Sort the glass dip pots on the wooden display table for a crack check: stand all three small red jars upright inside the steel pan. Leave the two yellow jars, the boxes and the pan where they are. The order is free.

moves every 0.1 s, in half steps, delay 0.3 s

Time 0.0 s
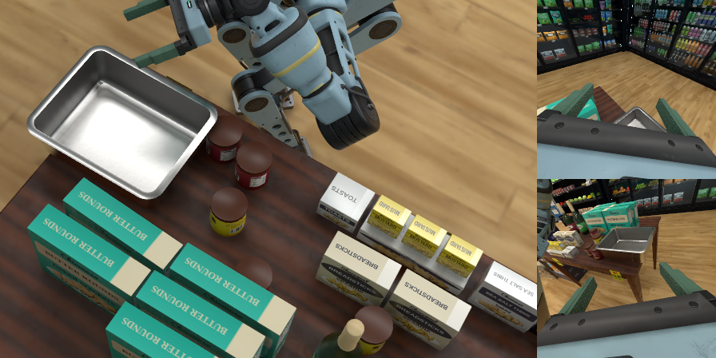C562 R464848597498538408400501502110e457891690 L471806483409532472477518596110e570841469

hold
L508502500501502498500
L523508500502506491500
L546516499506510484500
L569524500508514477500
L585532500510516470500
L594538499509518468500
L596544499510518470500
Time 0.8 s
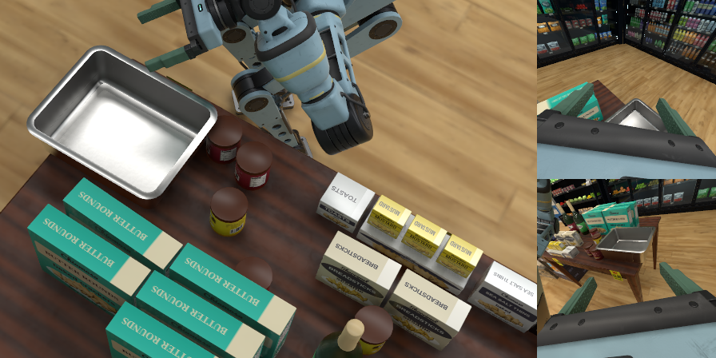C562 R464848597498538408400501502110e457891690 L481810483412542480485517598110e567849468

L595550497510516470500e499536504
L582548495509512474500e529524508
L561540494505508482500e549516511
L548534494502506487500e550510512
L543530496502504487500e550508512
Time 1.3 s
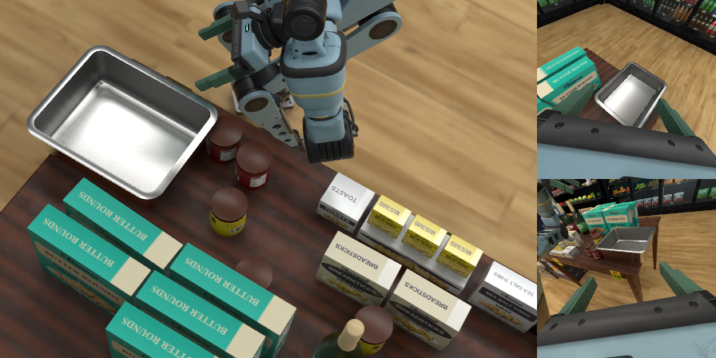C562 R464848597498538408400501502110e457891689 L505821482424565497504509599110e567860469

L543530496503504489500e553508516
L547538497503506489500e556516521
L553548495505506488500e565524529
L556554492505506488500e569528536
L558568491503506489500e570540546
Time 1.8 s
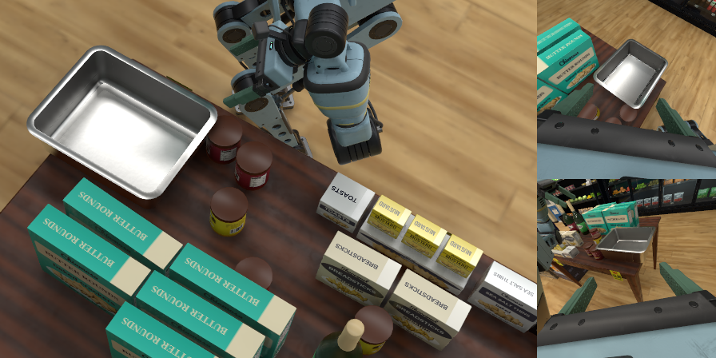C562 R464848597498538408400501502110e457891690 L517830481432573503511506599110e581864473

L557584489503506489500e573548558
L551596489503504491500e582544572
L543600489502504493500e588536585
L530602489500502494500e584520588
L517602489e577500584
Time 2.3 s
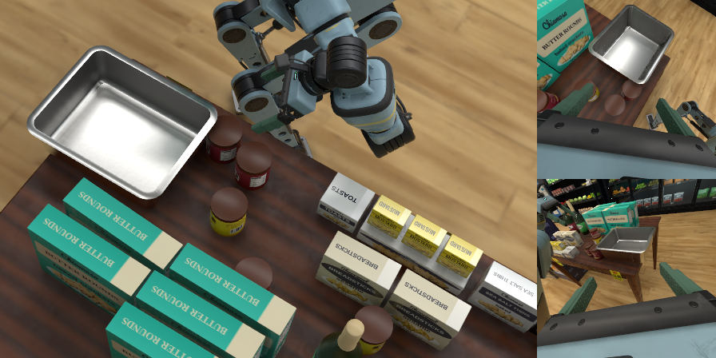C562 R464848597498538408400501502110e457891689 L532851478440579509517501599110e601875488

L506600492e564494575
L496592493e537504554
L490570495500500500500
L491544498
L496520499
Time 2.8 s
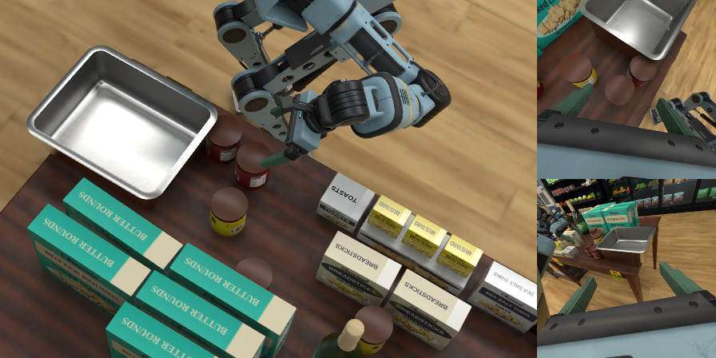C562 R464848597498538408400501502110e457891689 L536878475442581511518500598110e620877508

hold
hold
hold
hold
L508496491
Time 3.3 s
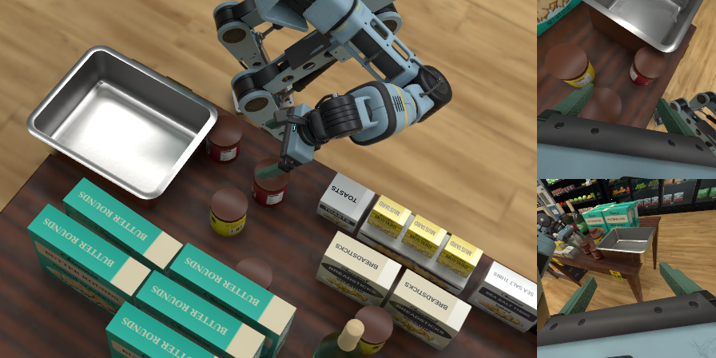C562 R464848597498538408400501502110e457891689 L535884475442581511518500598110e620879510

L517494480
L523498470
L521506467
L503528476
L485546490499500498500
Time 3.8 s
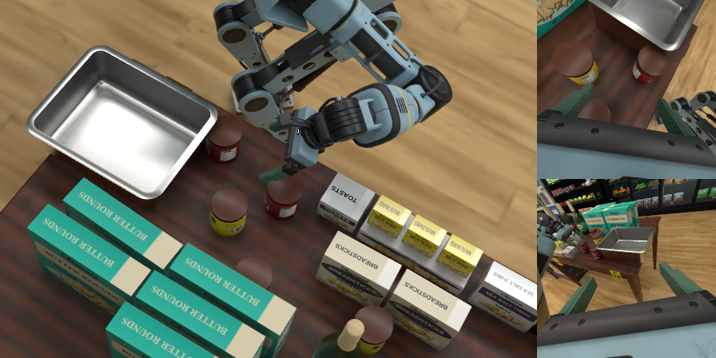C562 R464848597498538408400501502110e457891689 L538883471442581511518500598110e620879510

L479550500
L480544504
L487534504
L493528504
L497520503
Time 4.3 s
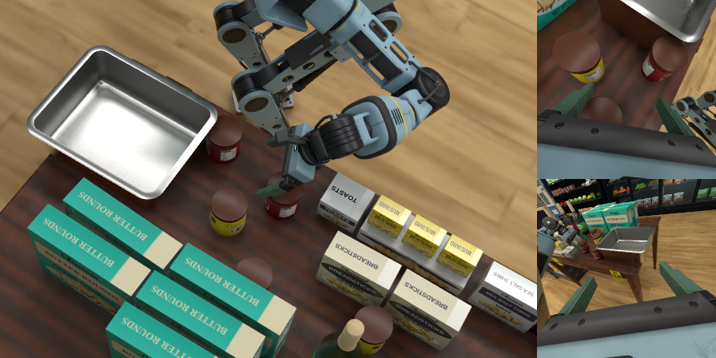C562 R464848597498538408400501502110e457891689 L535892468442581510518501598110e619881510

hold
hold
hold
L503498510
L505484515
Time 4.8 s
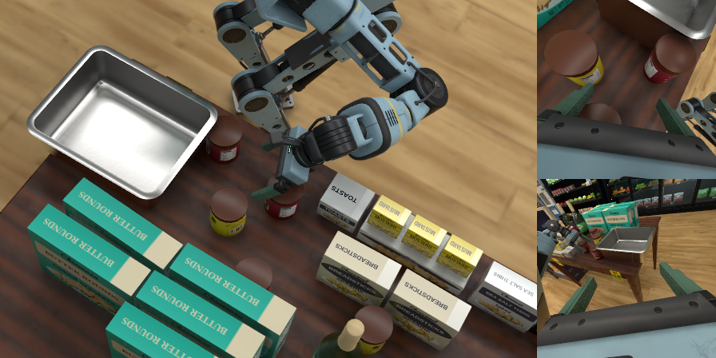C562 R464848597498538408400501502110e457891689 L533895468442581509519503598110e619882511

L504458522
L502442529
L501450525
L503468516
L502486508
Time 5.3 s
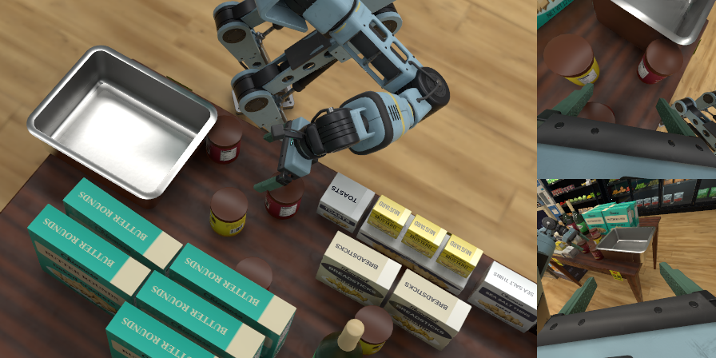C562 R464848597498538408400501502110e457891689 L534886474442581510518500598110e619880510

hold
L498500501
hold
L501500498
L511498488
L522498477
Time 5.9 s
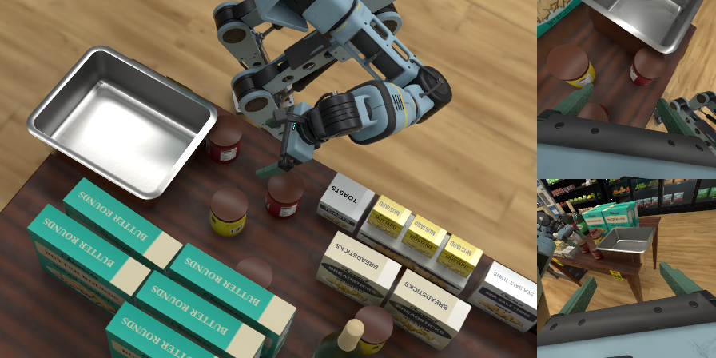C562 R464848597498538408400501502110e457891689 L534883475443581511518500598110e620879509

L543498456
L559496439
L557502439
L543510448
L515532466
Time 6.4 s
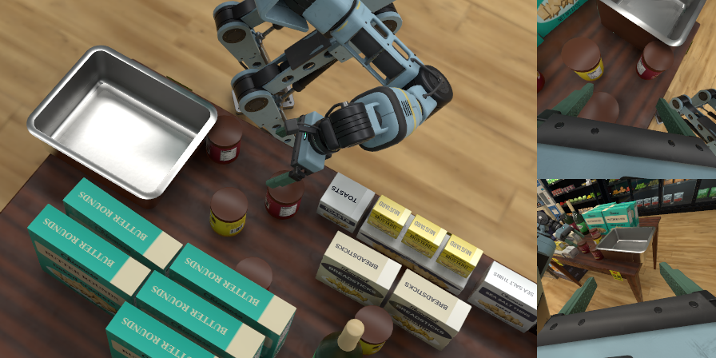C562 R464848597498538408400501502110e457891689 L543882466442581511518500598110e620878509

L492550486
L480554497
L478548502
L482534503
L488520503
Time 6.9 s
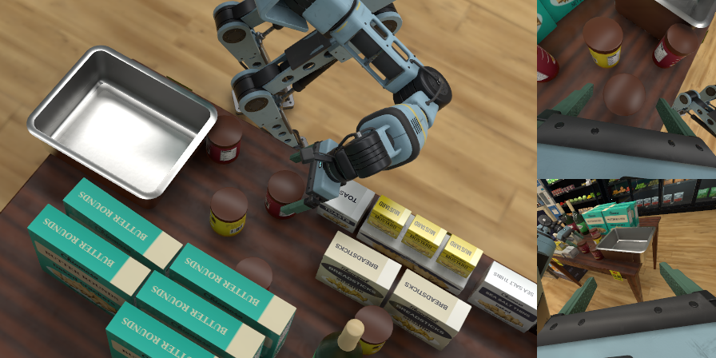C562 R464848597498538408400501502110e457891689 L546891458442581511518500598110e619880510

L494508502
hold
hold
L500500500500500500460
L500500500500500500460
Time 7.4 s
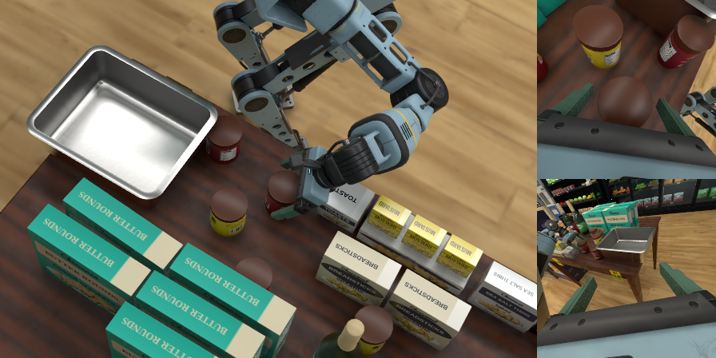C562 R464848597498538408400501502110e457891689 L543896459442581511518500598110e619882510

L500500500500500500460
L500500500500500500465
hold
hold
L500498500
L502484499
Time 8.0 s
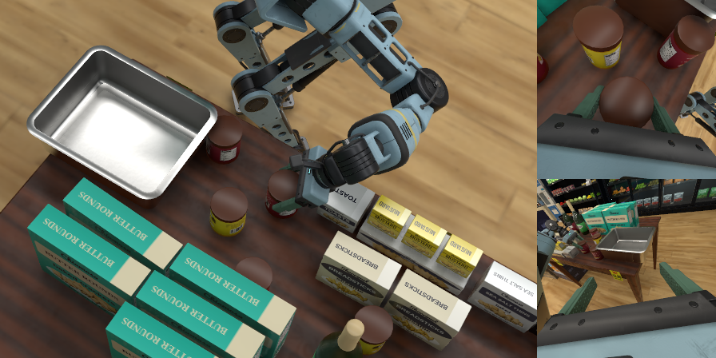C562 R464848597498538408400501502110e457891689 L543896458442581511518500598075e619882510

L500466500
L496436501
L490410503
L474400512500502500500
L456404519
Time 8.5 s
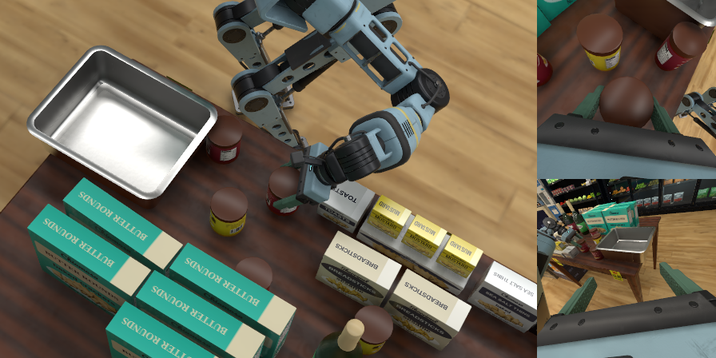C562 R464848597498538408400501502110e457891689 L543889459442581511518500598075e618879508

L438418529501502502500
L421432536
L410452541500502500500
L405468545500504500500
L403482545
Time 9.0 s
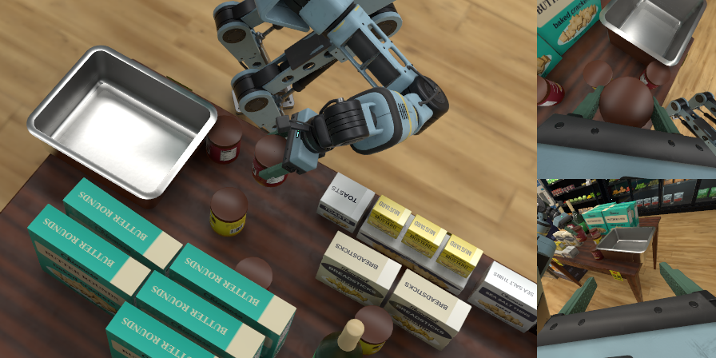C562 R464848597498538408400501502110e457891689 L529866465442581512519500598075e612869494

L401490546499502502500
L400494548499502502500
L400496548500504500500
L399498547
L399500547501502502500
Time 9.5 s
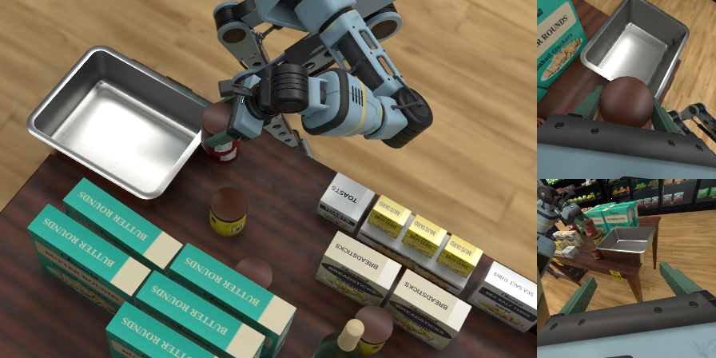C562 R464848597498538408400501502110e457891689 L503861478443581513522500598075e599859481

L401504546499502502500
L403508545
L406514542500502500500
L415522538
L443526525
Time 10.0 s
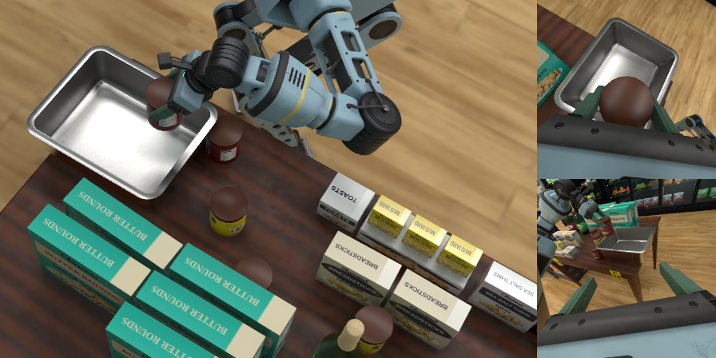C562 R464848597498538408400501502110e457891689 L476862492443581514524500597075e578847470

L472524510499500502500
L490514501
hold
hold
hold
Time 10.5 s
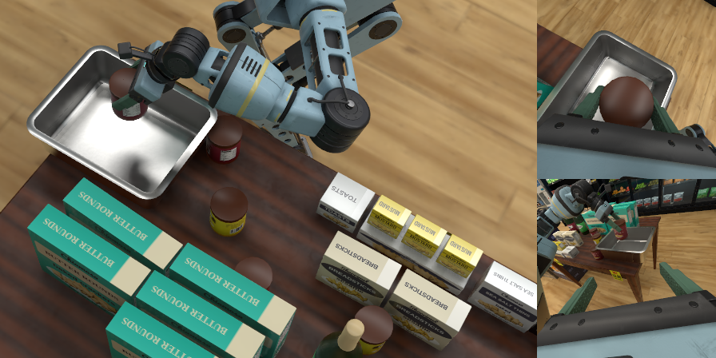C562 R464848597498538408400501502110e457891689 L462869498443581515525500597075e566842468

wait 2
L501510502
L500524506
L498548509
L499568511
L500580508
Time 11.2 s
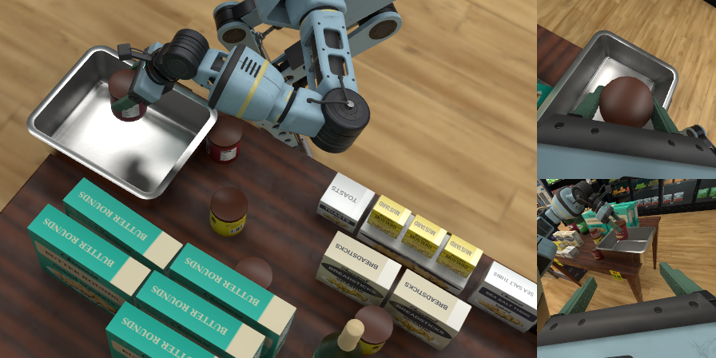C562 R464848597498538408400501502110e457891689 L462871499443581515525500597075e566842468

L502578506
L501564504
L501546502
L501526502
L501516502500500500515
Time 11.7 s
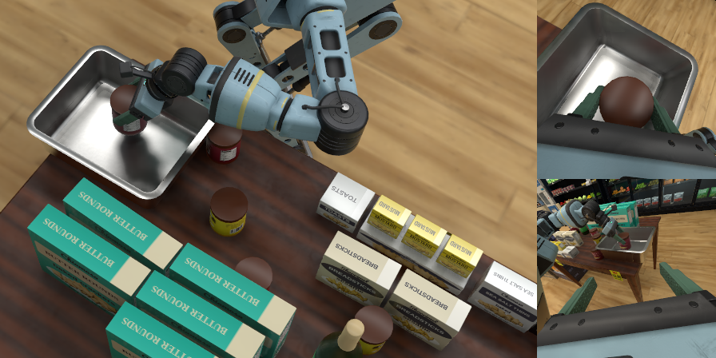C562 R464848597498538408400501502110e457891689 L462890501443581515525500597075e567845468

L500506500
hold
hold
hold
hold
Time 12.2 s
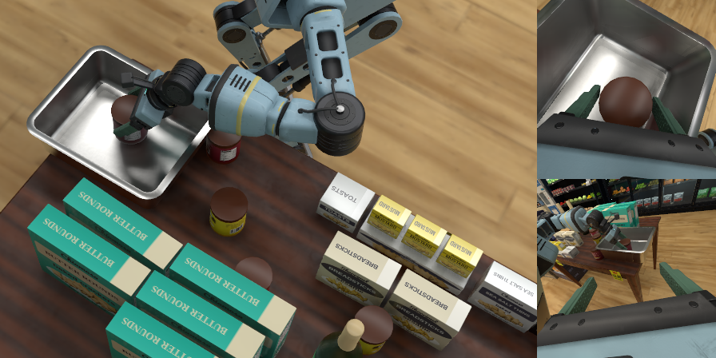C562 R464848597498538408400501502110e457891689 L462896501443581515525500597090e567845468

L500486500
L502466499
L510440499
L522422496500502500500
L545424491
Re500498500 L569436486500504500520e565516516
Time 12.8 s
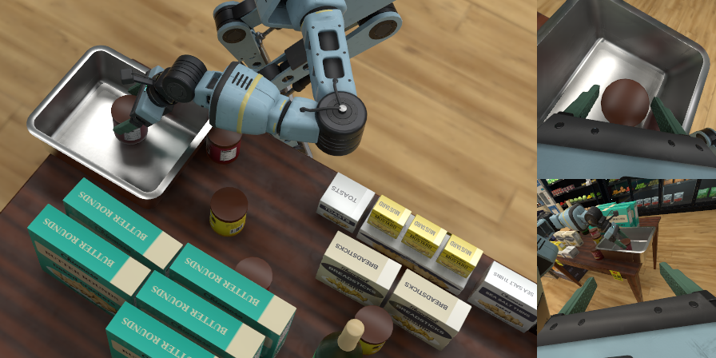C562 R464848597498538408400501502110e457891689 L462888501443581515525500597090e568845468

L590458482e585522525
L602480478499504498500e596536536
L606494479502506499500e600546548
L608506478502506499500
L610514478499506498500
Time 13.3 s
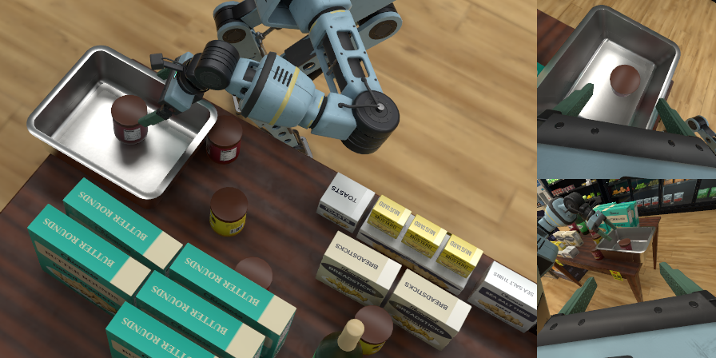C562 R464848597498538408400501502110e457891690 L482873496443581516528501596110e587851474

L606520477
L594534480502504499500
L581544484502504499500e561534574
L551544489e543514552
L524538495499502498500e521506527
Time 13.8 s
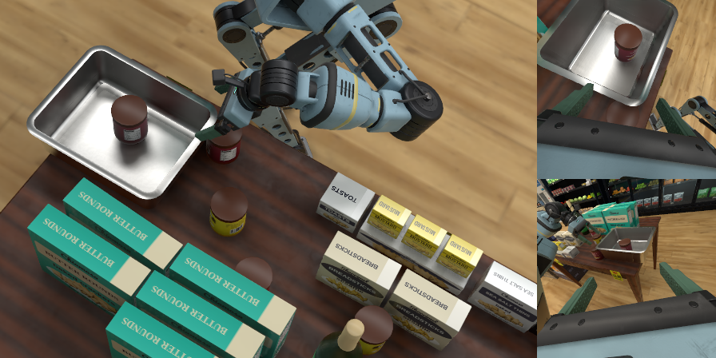C562 R464848597498538408400501502110e457891690 L511878490444580519532500595110e612865492

L508522498
hold
hold
hold
L494510502
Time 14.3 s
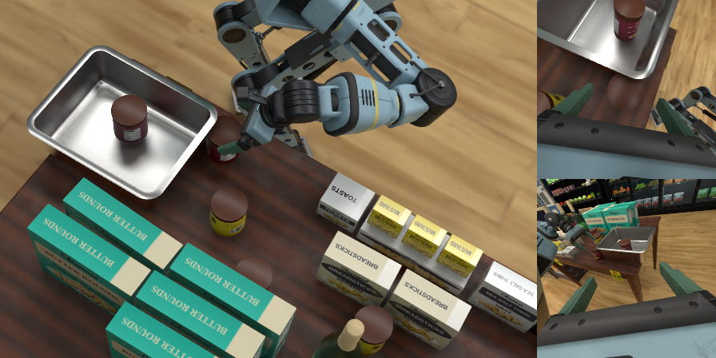C562 R464848597498538408400501502110e457891690 L518885488445581520534500594110e618867500

L489520505
L483534507
L479546508
L481544508
L485532505
L490520503
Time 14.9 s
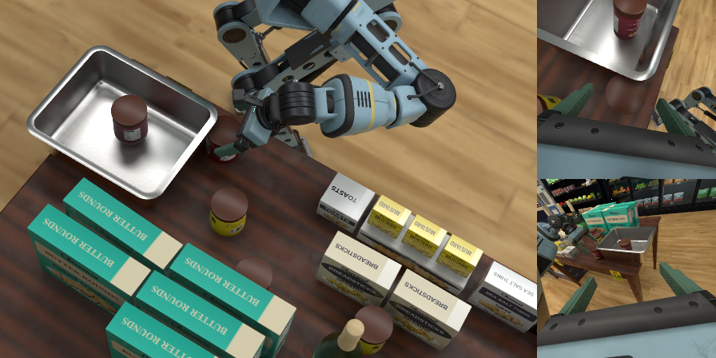C562 R464848597498538408400501502110e457891690 L515891490445581520534500594110e617868499

L494514502
hold
hold
hold
L501500502500500500460
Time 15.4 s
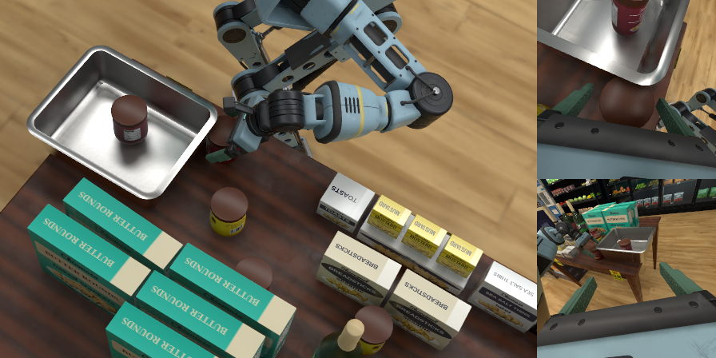C562 R464848597498538408400501502110e457891690 L512898491445581520534500594110e616869499

L500500500500500500460
L500500500500500500461
hold
hold
hold
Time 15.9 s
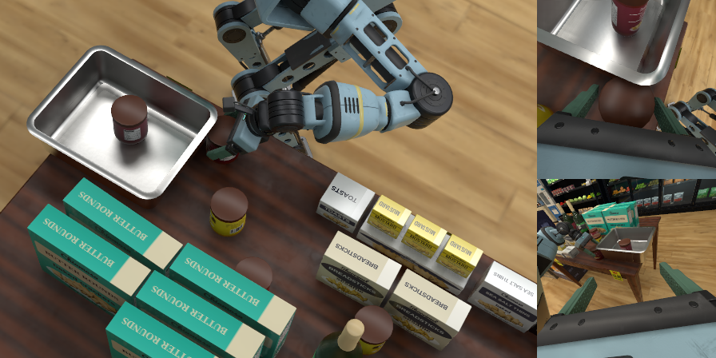C562 R464848597498538408400501502110e457891690 L512898491445581520534500594078e616869499

L507500496
L519498488
L528484481
L531464476500496500500
L527436479500492500500
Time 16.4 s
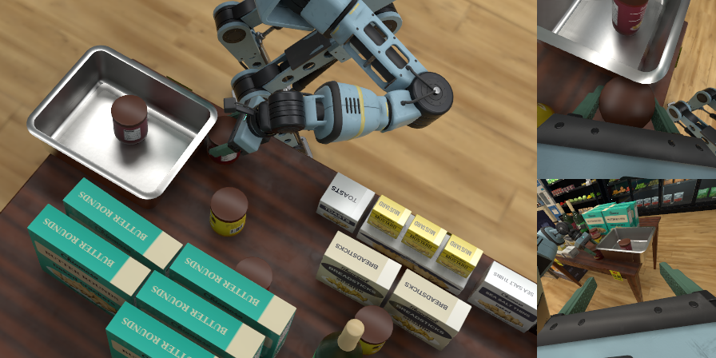C562 R464848597498538408400501502110e457891690 L514898489445581520534500594075e617869500

L520408484500486500500
L511394488500482500500e497472482
L505394490500480500500
L489408493500480500500
L465428496500482500500
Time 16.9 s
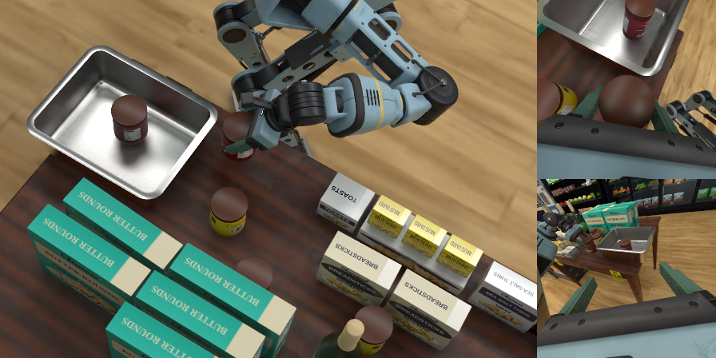C562 R464848597498538408400501502110e457891690 L520879484443581514525500597075e619866500

L435452498500480500500
L409474502501476502500
L393488506501474502500
L390496508498474501500
L390500508498472501500
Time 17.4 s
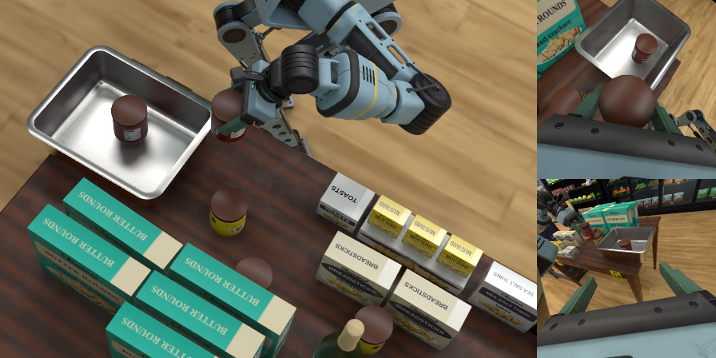C562 R464848597498538408400501502110e457891690 L507862484442581503505500600075e607856486

L389500506501472502500
L389500506501474502500
L387500506498474501500
L390502508498474501500
L390506508498476501500
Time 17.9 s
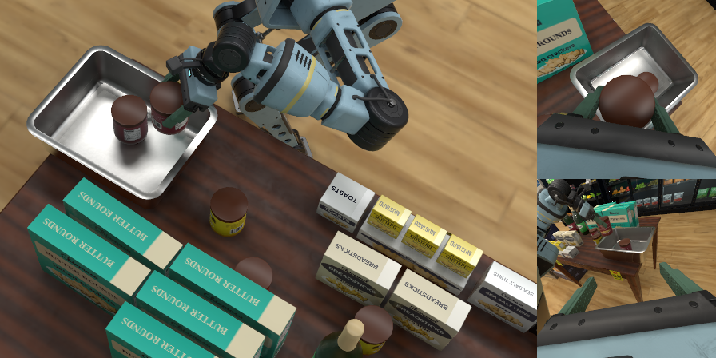C562 R464848597498538408400501502110e457891690 L477863486443581489480499598075e579845470

Re501500502 L395512506498478501500e380486498
L399520505498480501500
L422526504500484500500
L453526503501490502500
L481520499499494502500
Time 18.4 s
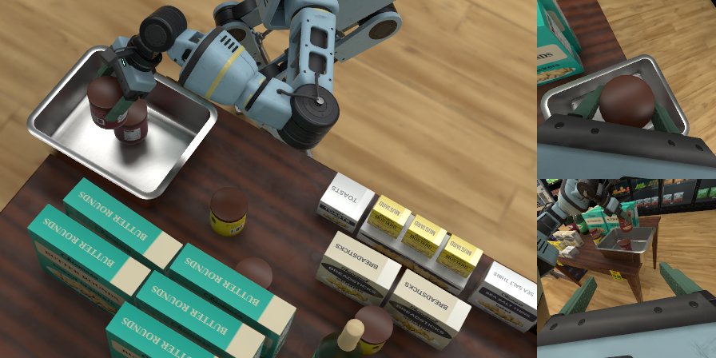C562 R464848597498538408400501502110e457891690 L448866489447581476459500591075e545839468

hold
hold
hold
hold
hold
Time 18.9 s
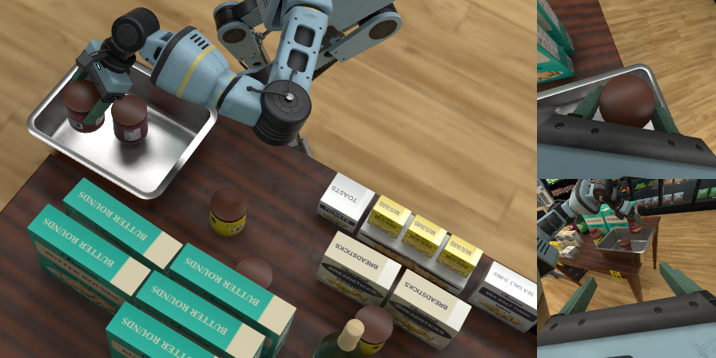C562 R464848597498538408400501502110e457891690 L441870489448581473454500589075e539839469

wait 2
L502510501
L504524505
L502548508
L503568510e502508499
L504582507e504504499
L504580505e500508500
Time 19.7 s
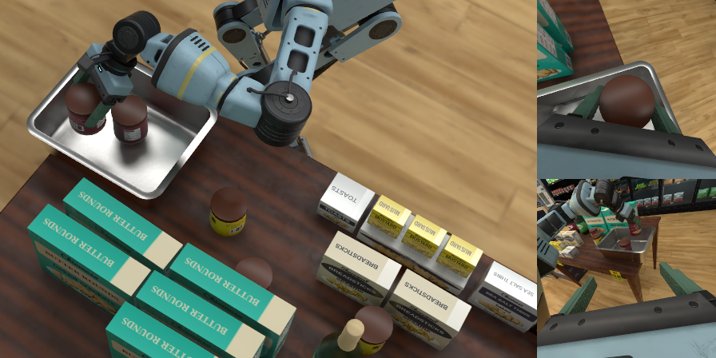C562 R464848597498538408400501502110e457891690 L442876490448581473454500589075e539841469

L503564503e496508501
L501544504e494502502
L501526502e494500502
L502516499500500500515e498500501
hold
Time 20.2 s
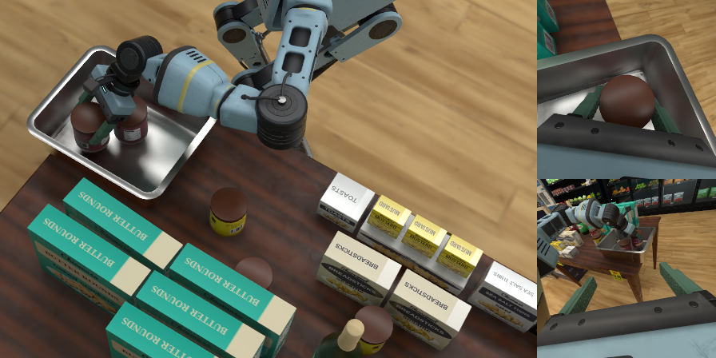C562 R464848597498538408400501502110e457891690 L442895491448581473454500589075e539842469

hold
L501500502
hold
hold
hold
hold
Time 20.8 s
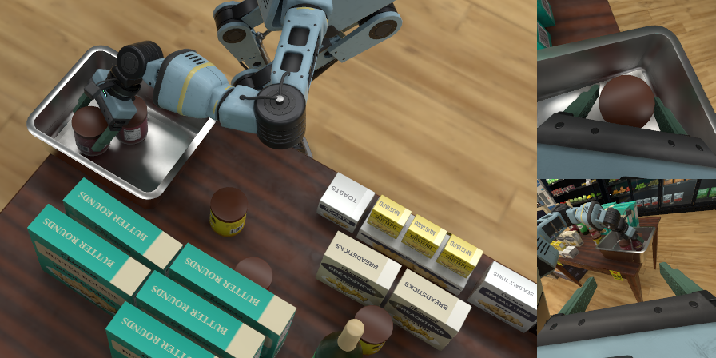C562 R464848597498538408400501502110e457891690 L442897491448581473454500589090e539842469

hold
L498502501
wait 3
L500484500
L500466500
L502438499500498500500
L505420496500496500500
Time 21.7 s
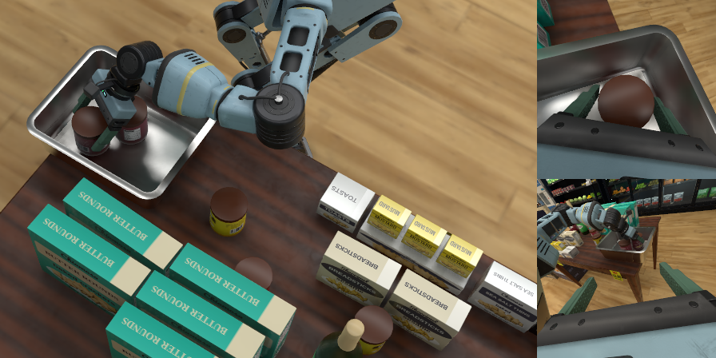C562 R464848597498538408400501502110e457891690 L442896491448581473454500589090e539842469

L516422485500494500500
L535438469500490500520
L556462450500488500500
L573482437500486500500
L583496429498484501500
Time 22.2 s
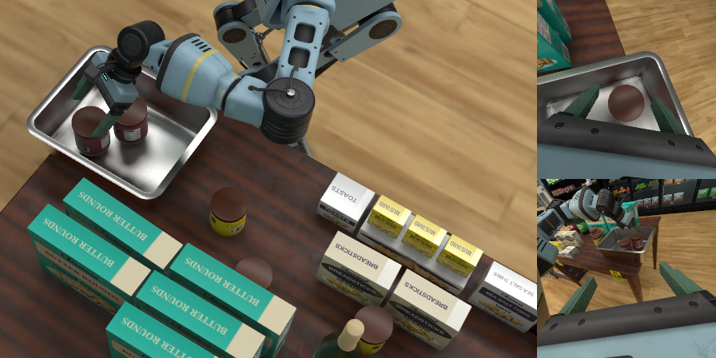C562 R464848597498538408400501502110e457891690 L446878488449581470450500586096e544837468

L587502426498484501500
L587506426498484501500
L585506427500482500500
L585506427500482500500
L587504426498482501500e584528523
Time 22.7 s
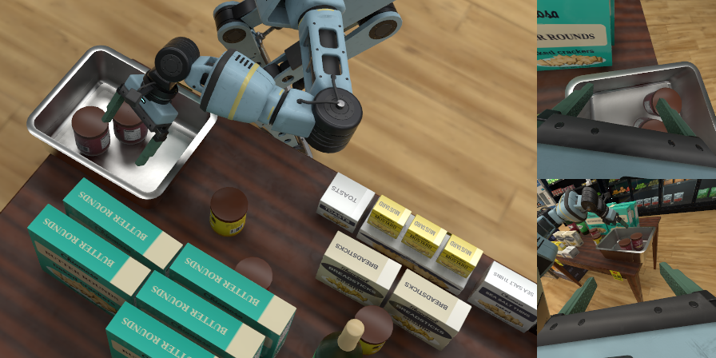C562 R464848597498538408400501502110e457891690 L468876468453580462438501578110e568843468

L587504426498482501500e579522527
L587506426498482501500e574522530
L587506426498482501500
L587504426498482501500
L587504426498482501500
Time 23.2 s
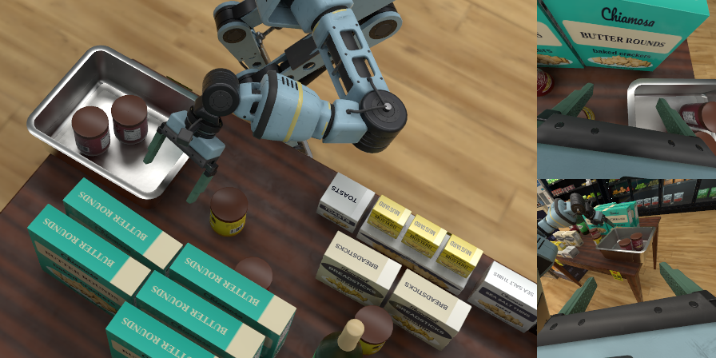C562 R464848597498538408400501502110e457891690 L491877448459579454426500567110e590851475

L585506427499482502500
L585510429498484501500e540514530
L585512429500486500500e535508527
L582518432500486500500e530508524
L574524439498488501500e525508522
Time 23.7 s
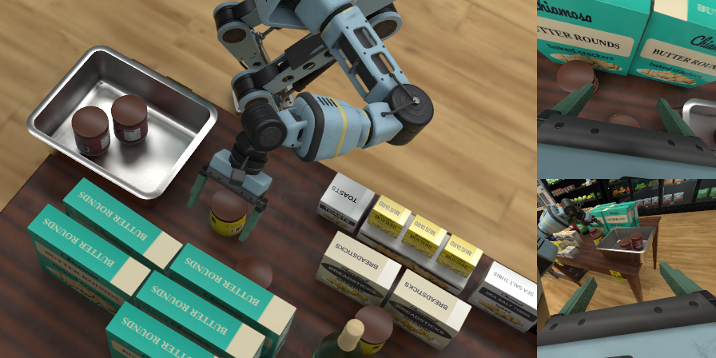C562 R464848597498538408400501502110e457891690 L515879427466578447416500554110e604857483

L552526457498490501500
L529524477
L510516491
hold
hold
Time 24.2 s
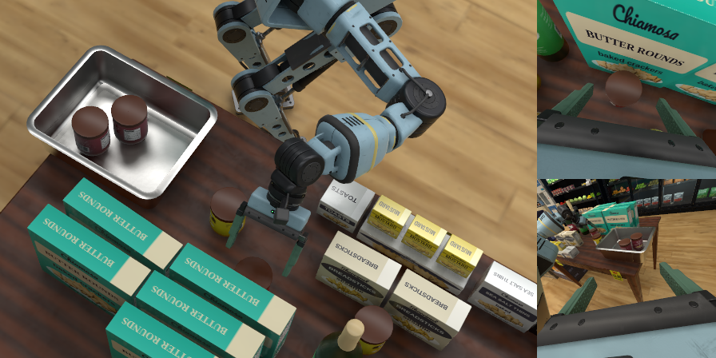C562 R464848597498538408400501502110e457891690 L531884413471577444411500546110e609859488

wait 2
L494506493
L490514486
L486532479
L486546475
L489544478
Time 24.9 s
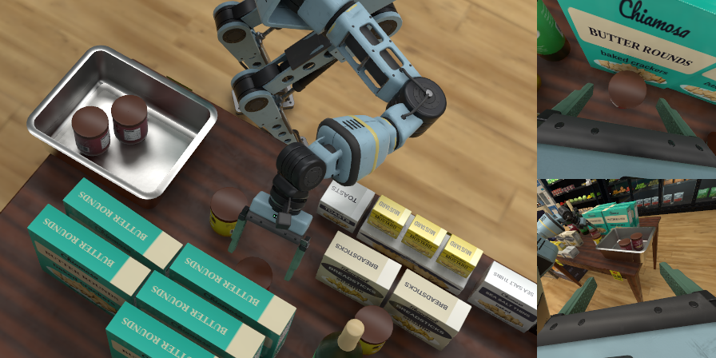C562 R464848597498538408400501502110e457891690 L530886412471577444411500546110e608859488

L491534484
L495522491
L498514494
hold
hold
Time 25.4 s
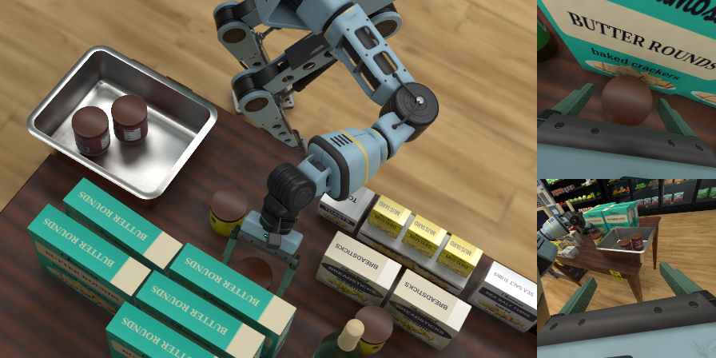C562 R464848597498538408400501502110e457891690 L527896407471577444411500546110e605860485

hold
L498500501500500500460
L500500500500500500460
L500500500500500500460
L500500500500500500471
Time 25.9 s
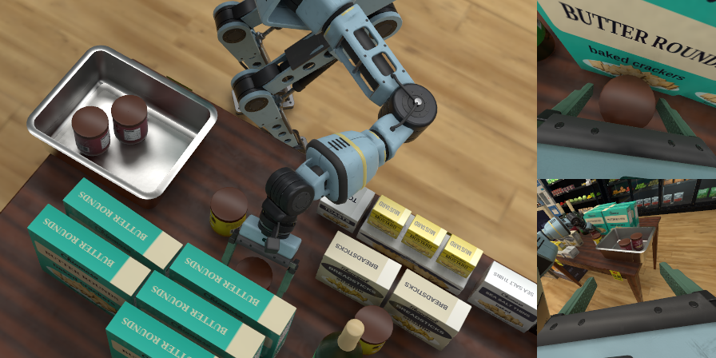C562 R464848597498538408400501502110e457891690 L527897406471577444411500546104e605860485

hold
hold
L500492500
L500480500
L497456503
L490428507
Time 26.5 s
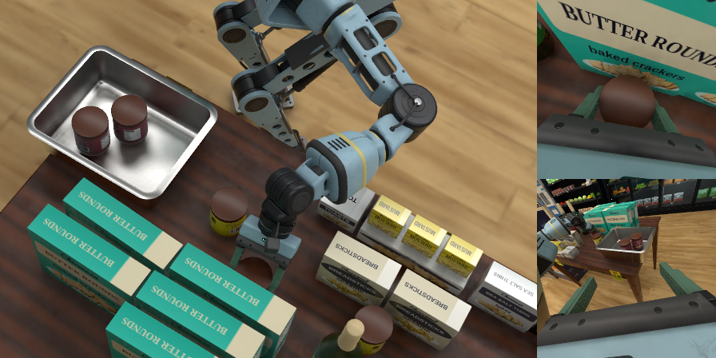C562 R464848597498538408400501502110e457891690 L527897406471577444411500546073e605860485

L480410518
L469406530e483482484
L456416542500502500500e478480482
L443430554500504500500e473480479
L433446562
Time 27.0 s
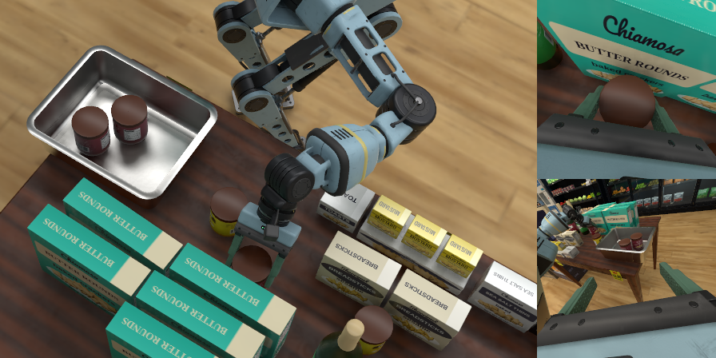C562 R464848597498538408400501502110e457891690 L524881409471577444411500546073e602857482

L428462567500502500500
L425472572500504500500
L426482574500504500500
L424488575500504500500
L422492575500504500500
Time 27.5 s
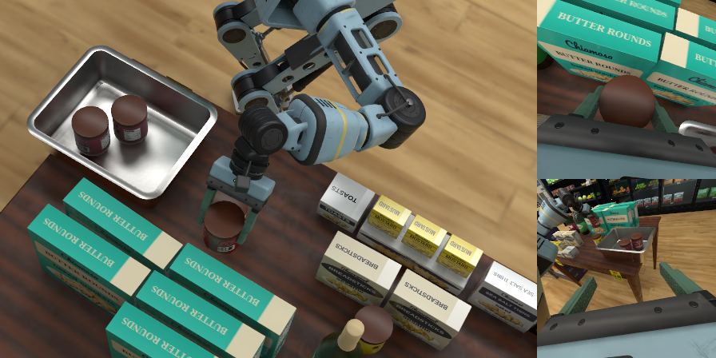C562 R464848597498538408400501502110e457891690 L508866425470577445412500548073e593852476

L422494575501504502500
L424494575500504500500
L426496574500504500500
L424500575
L427508572500502500500
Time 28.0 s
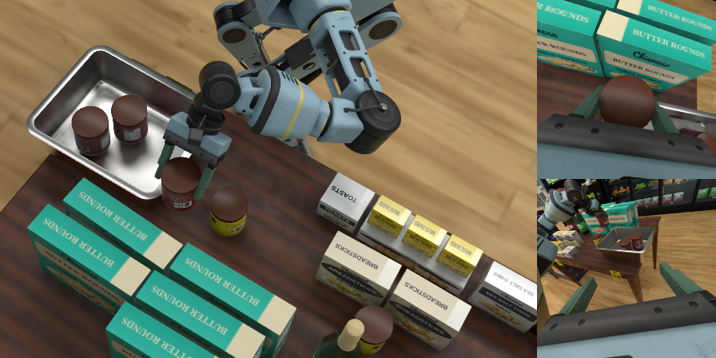C562 R464848597498538408400501502110e457891690 L485864448467577446414500552073e577846470

L433516568500504500500
L448520551
L471524529
L489518512
L497508505
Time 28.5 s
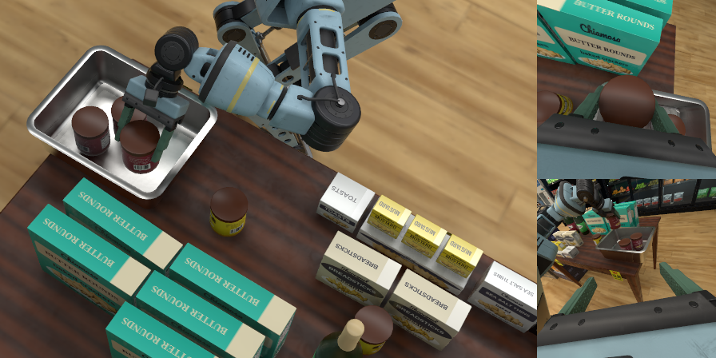C562 R464848597498538408400501502110e457891690 L468866466466577446416500554073e557839467

hold
hold
hold
L507506504
L513520509500496500500
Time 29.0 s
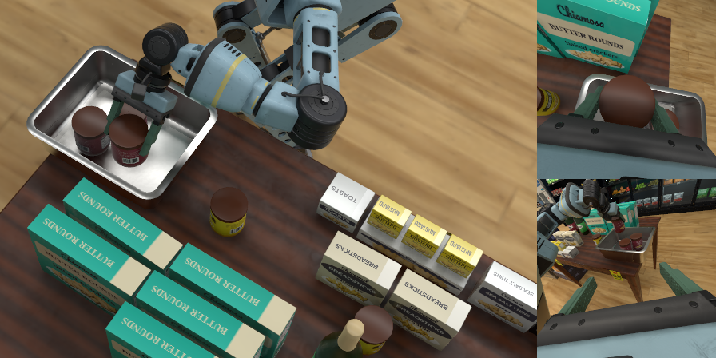C562 R464848597498538408400501502110e457891690 L465870468466578447416500554073e555838467

L515546510498492501500e503516497
L515568508498488501500e499520498
Re499500498 L512582507500490500500e498520499
L506580505
L503566503
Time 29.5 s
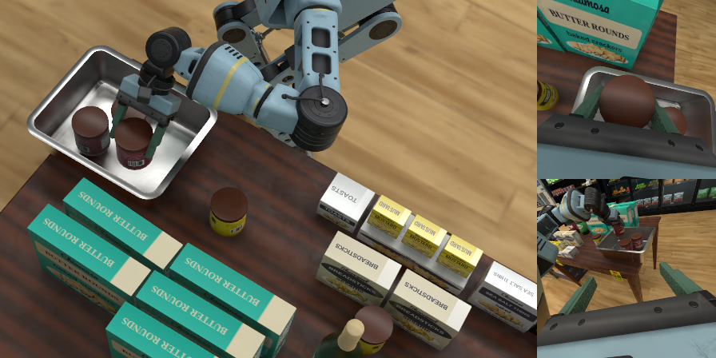C562 R464848597498538408400501502110e456891689 L468880470469577444413500549073e556841467

L502548501
L501528502
L501516502500500500517
hold
hold
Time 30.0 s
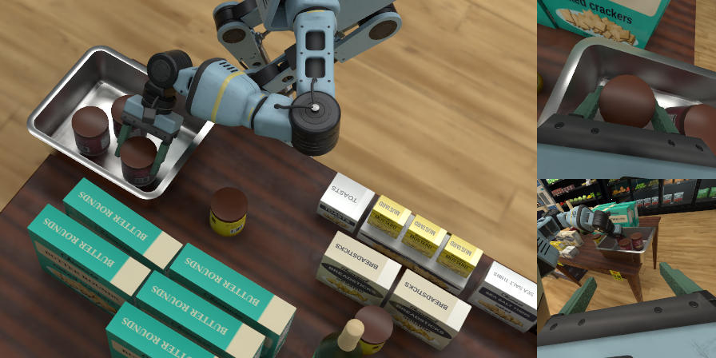C562 R464848597498538408400501502110e457891689 L469896471470577444412500547073e555844467

hold
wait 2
L500490500
L500474500
L500450500
L501428502
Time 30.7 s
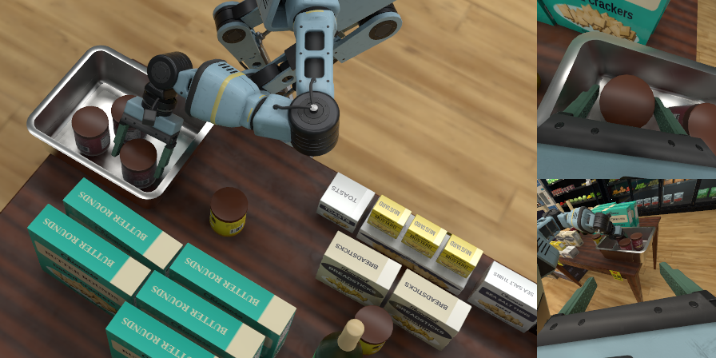C562 R464848597498538408400501502110e457891689 L469896471470577444412500547090e555844467

L505416511
L510412520500500500520
L513416530
L516426533
L512448526
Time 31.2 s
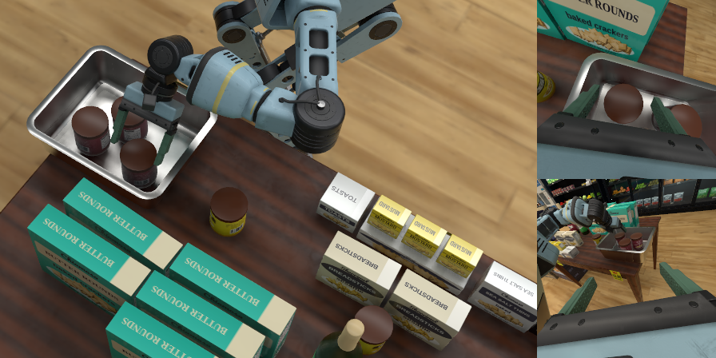C562 R464848597498538408400501502110e457891689 L470879472470577444412500547090e556840467

L507470517
L504488507
hold
hold
hold
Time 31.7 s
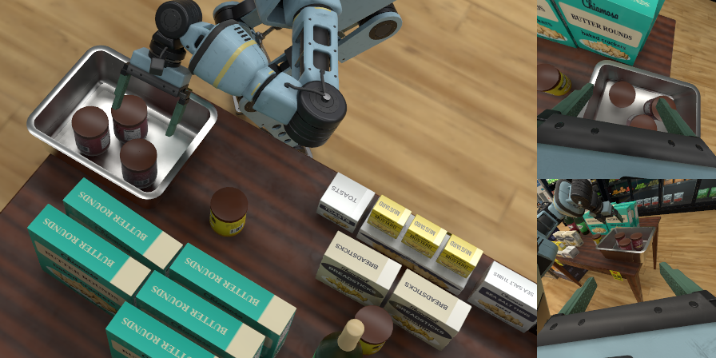C562 R464848597498538408400501502110e457891689 L473864479470577444412500547110e554837467

hold
hold
hold
hold
hold
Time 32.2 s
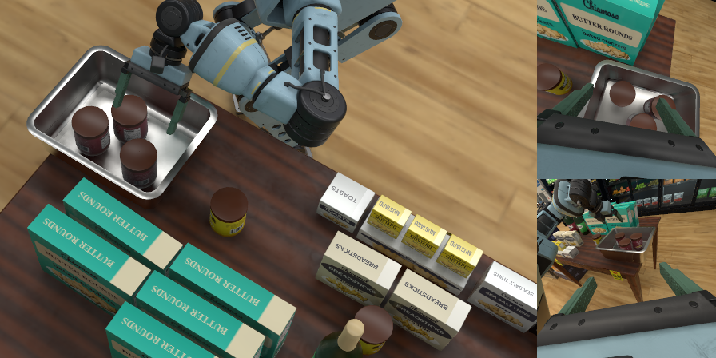C562 R464848597498538408400501502110e457891689 L474864479470577444412500547110e554837467

hold
hold
hold
hold
hold
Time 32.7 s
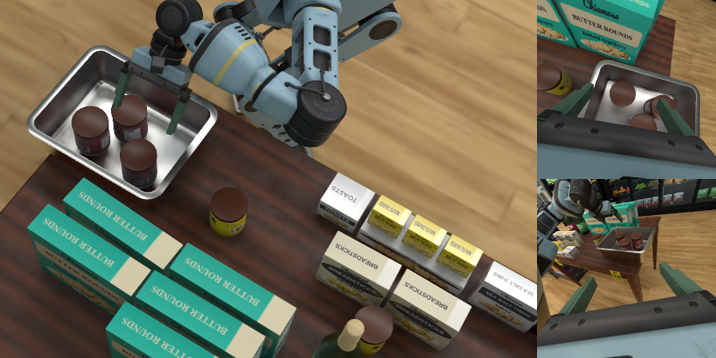C562 R464848597498538408400501502110e457891689 L474864479470577444412500547110e554837467

done
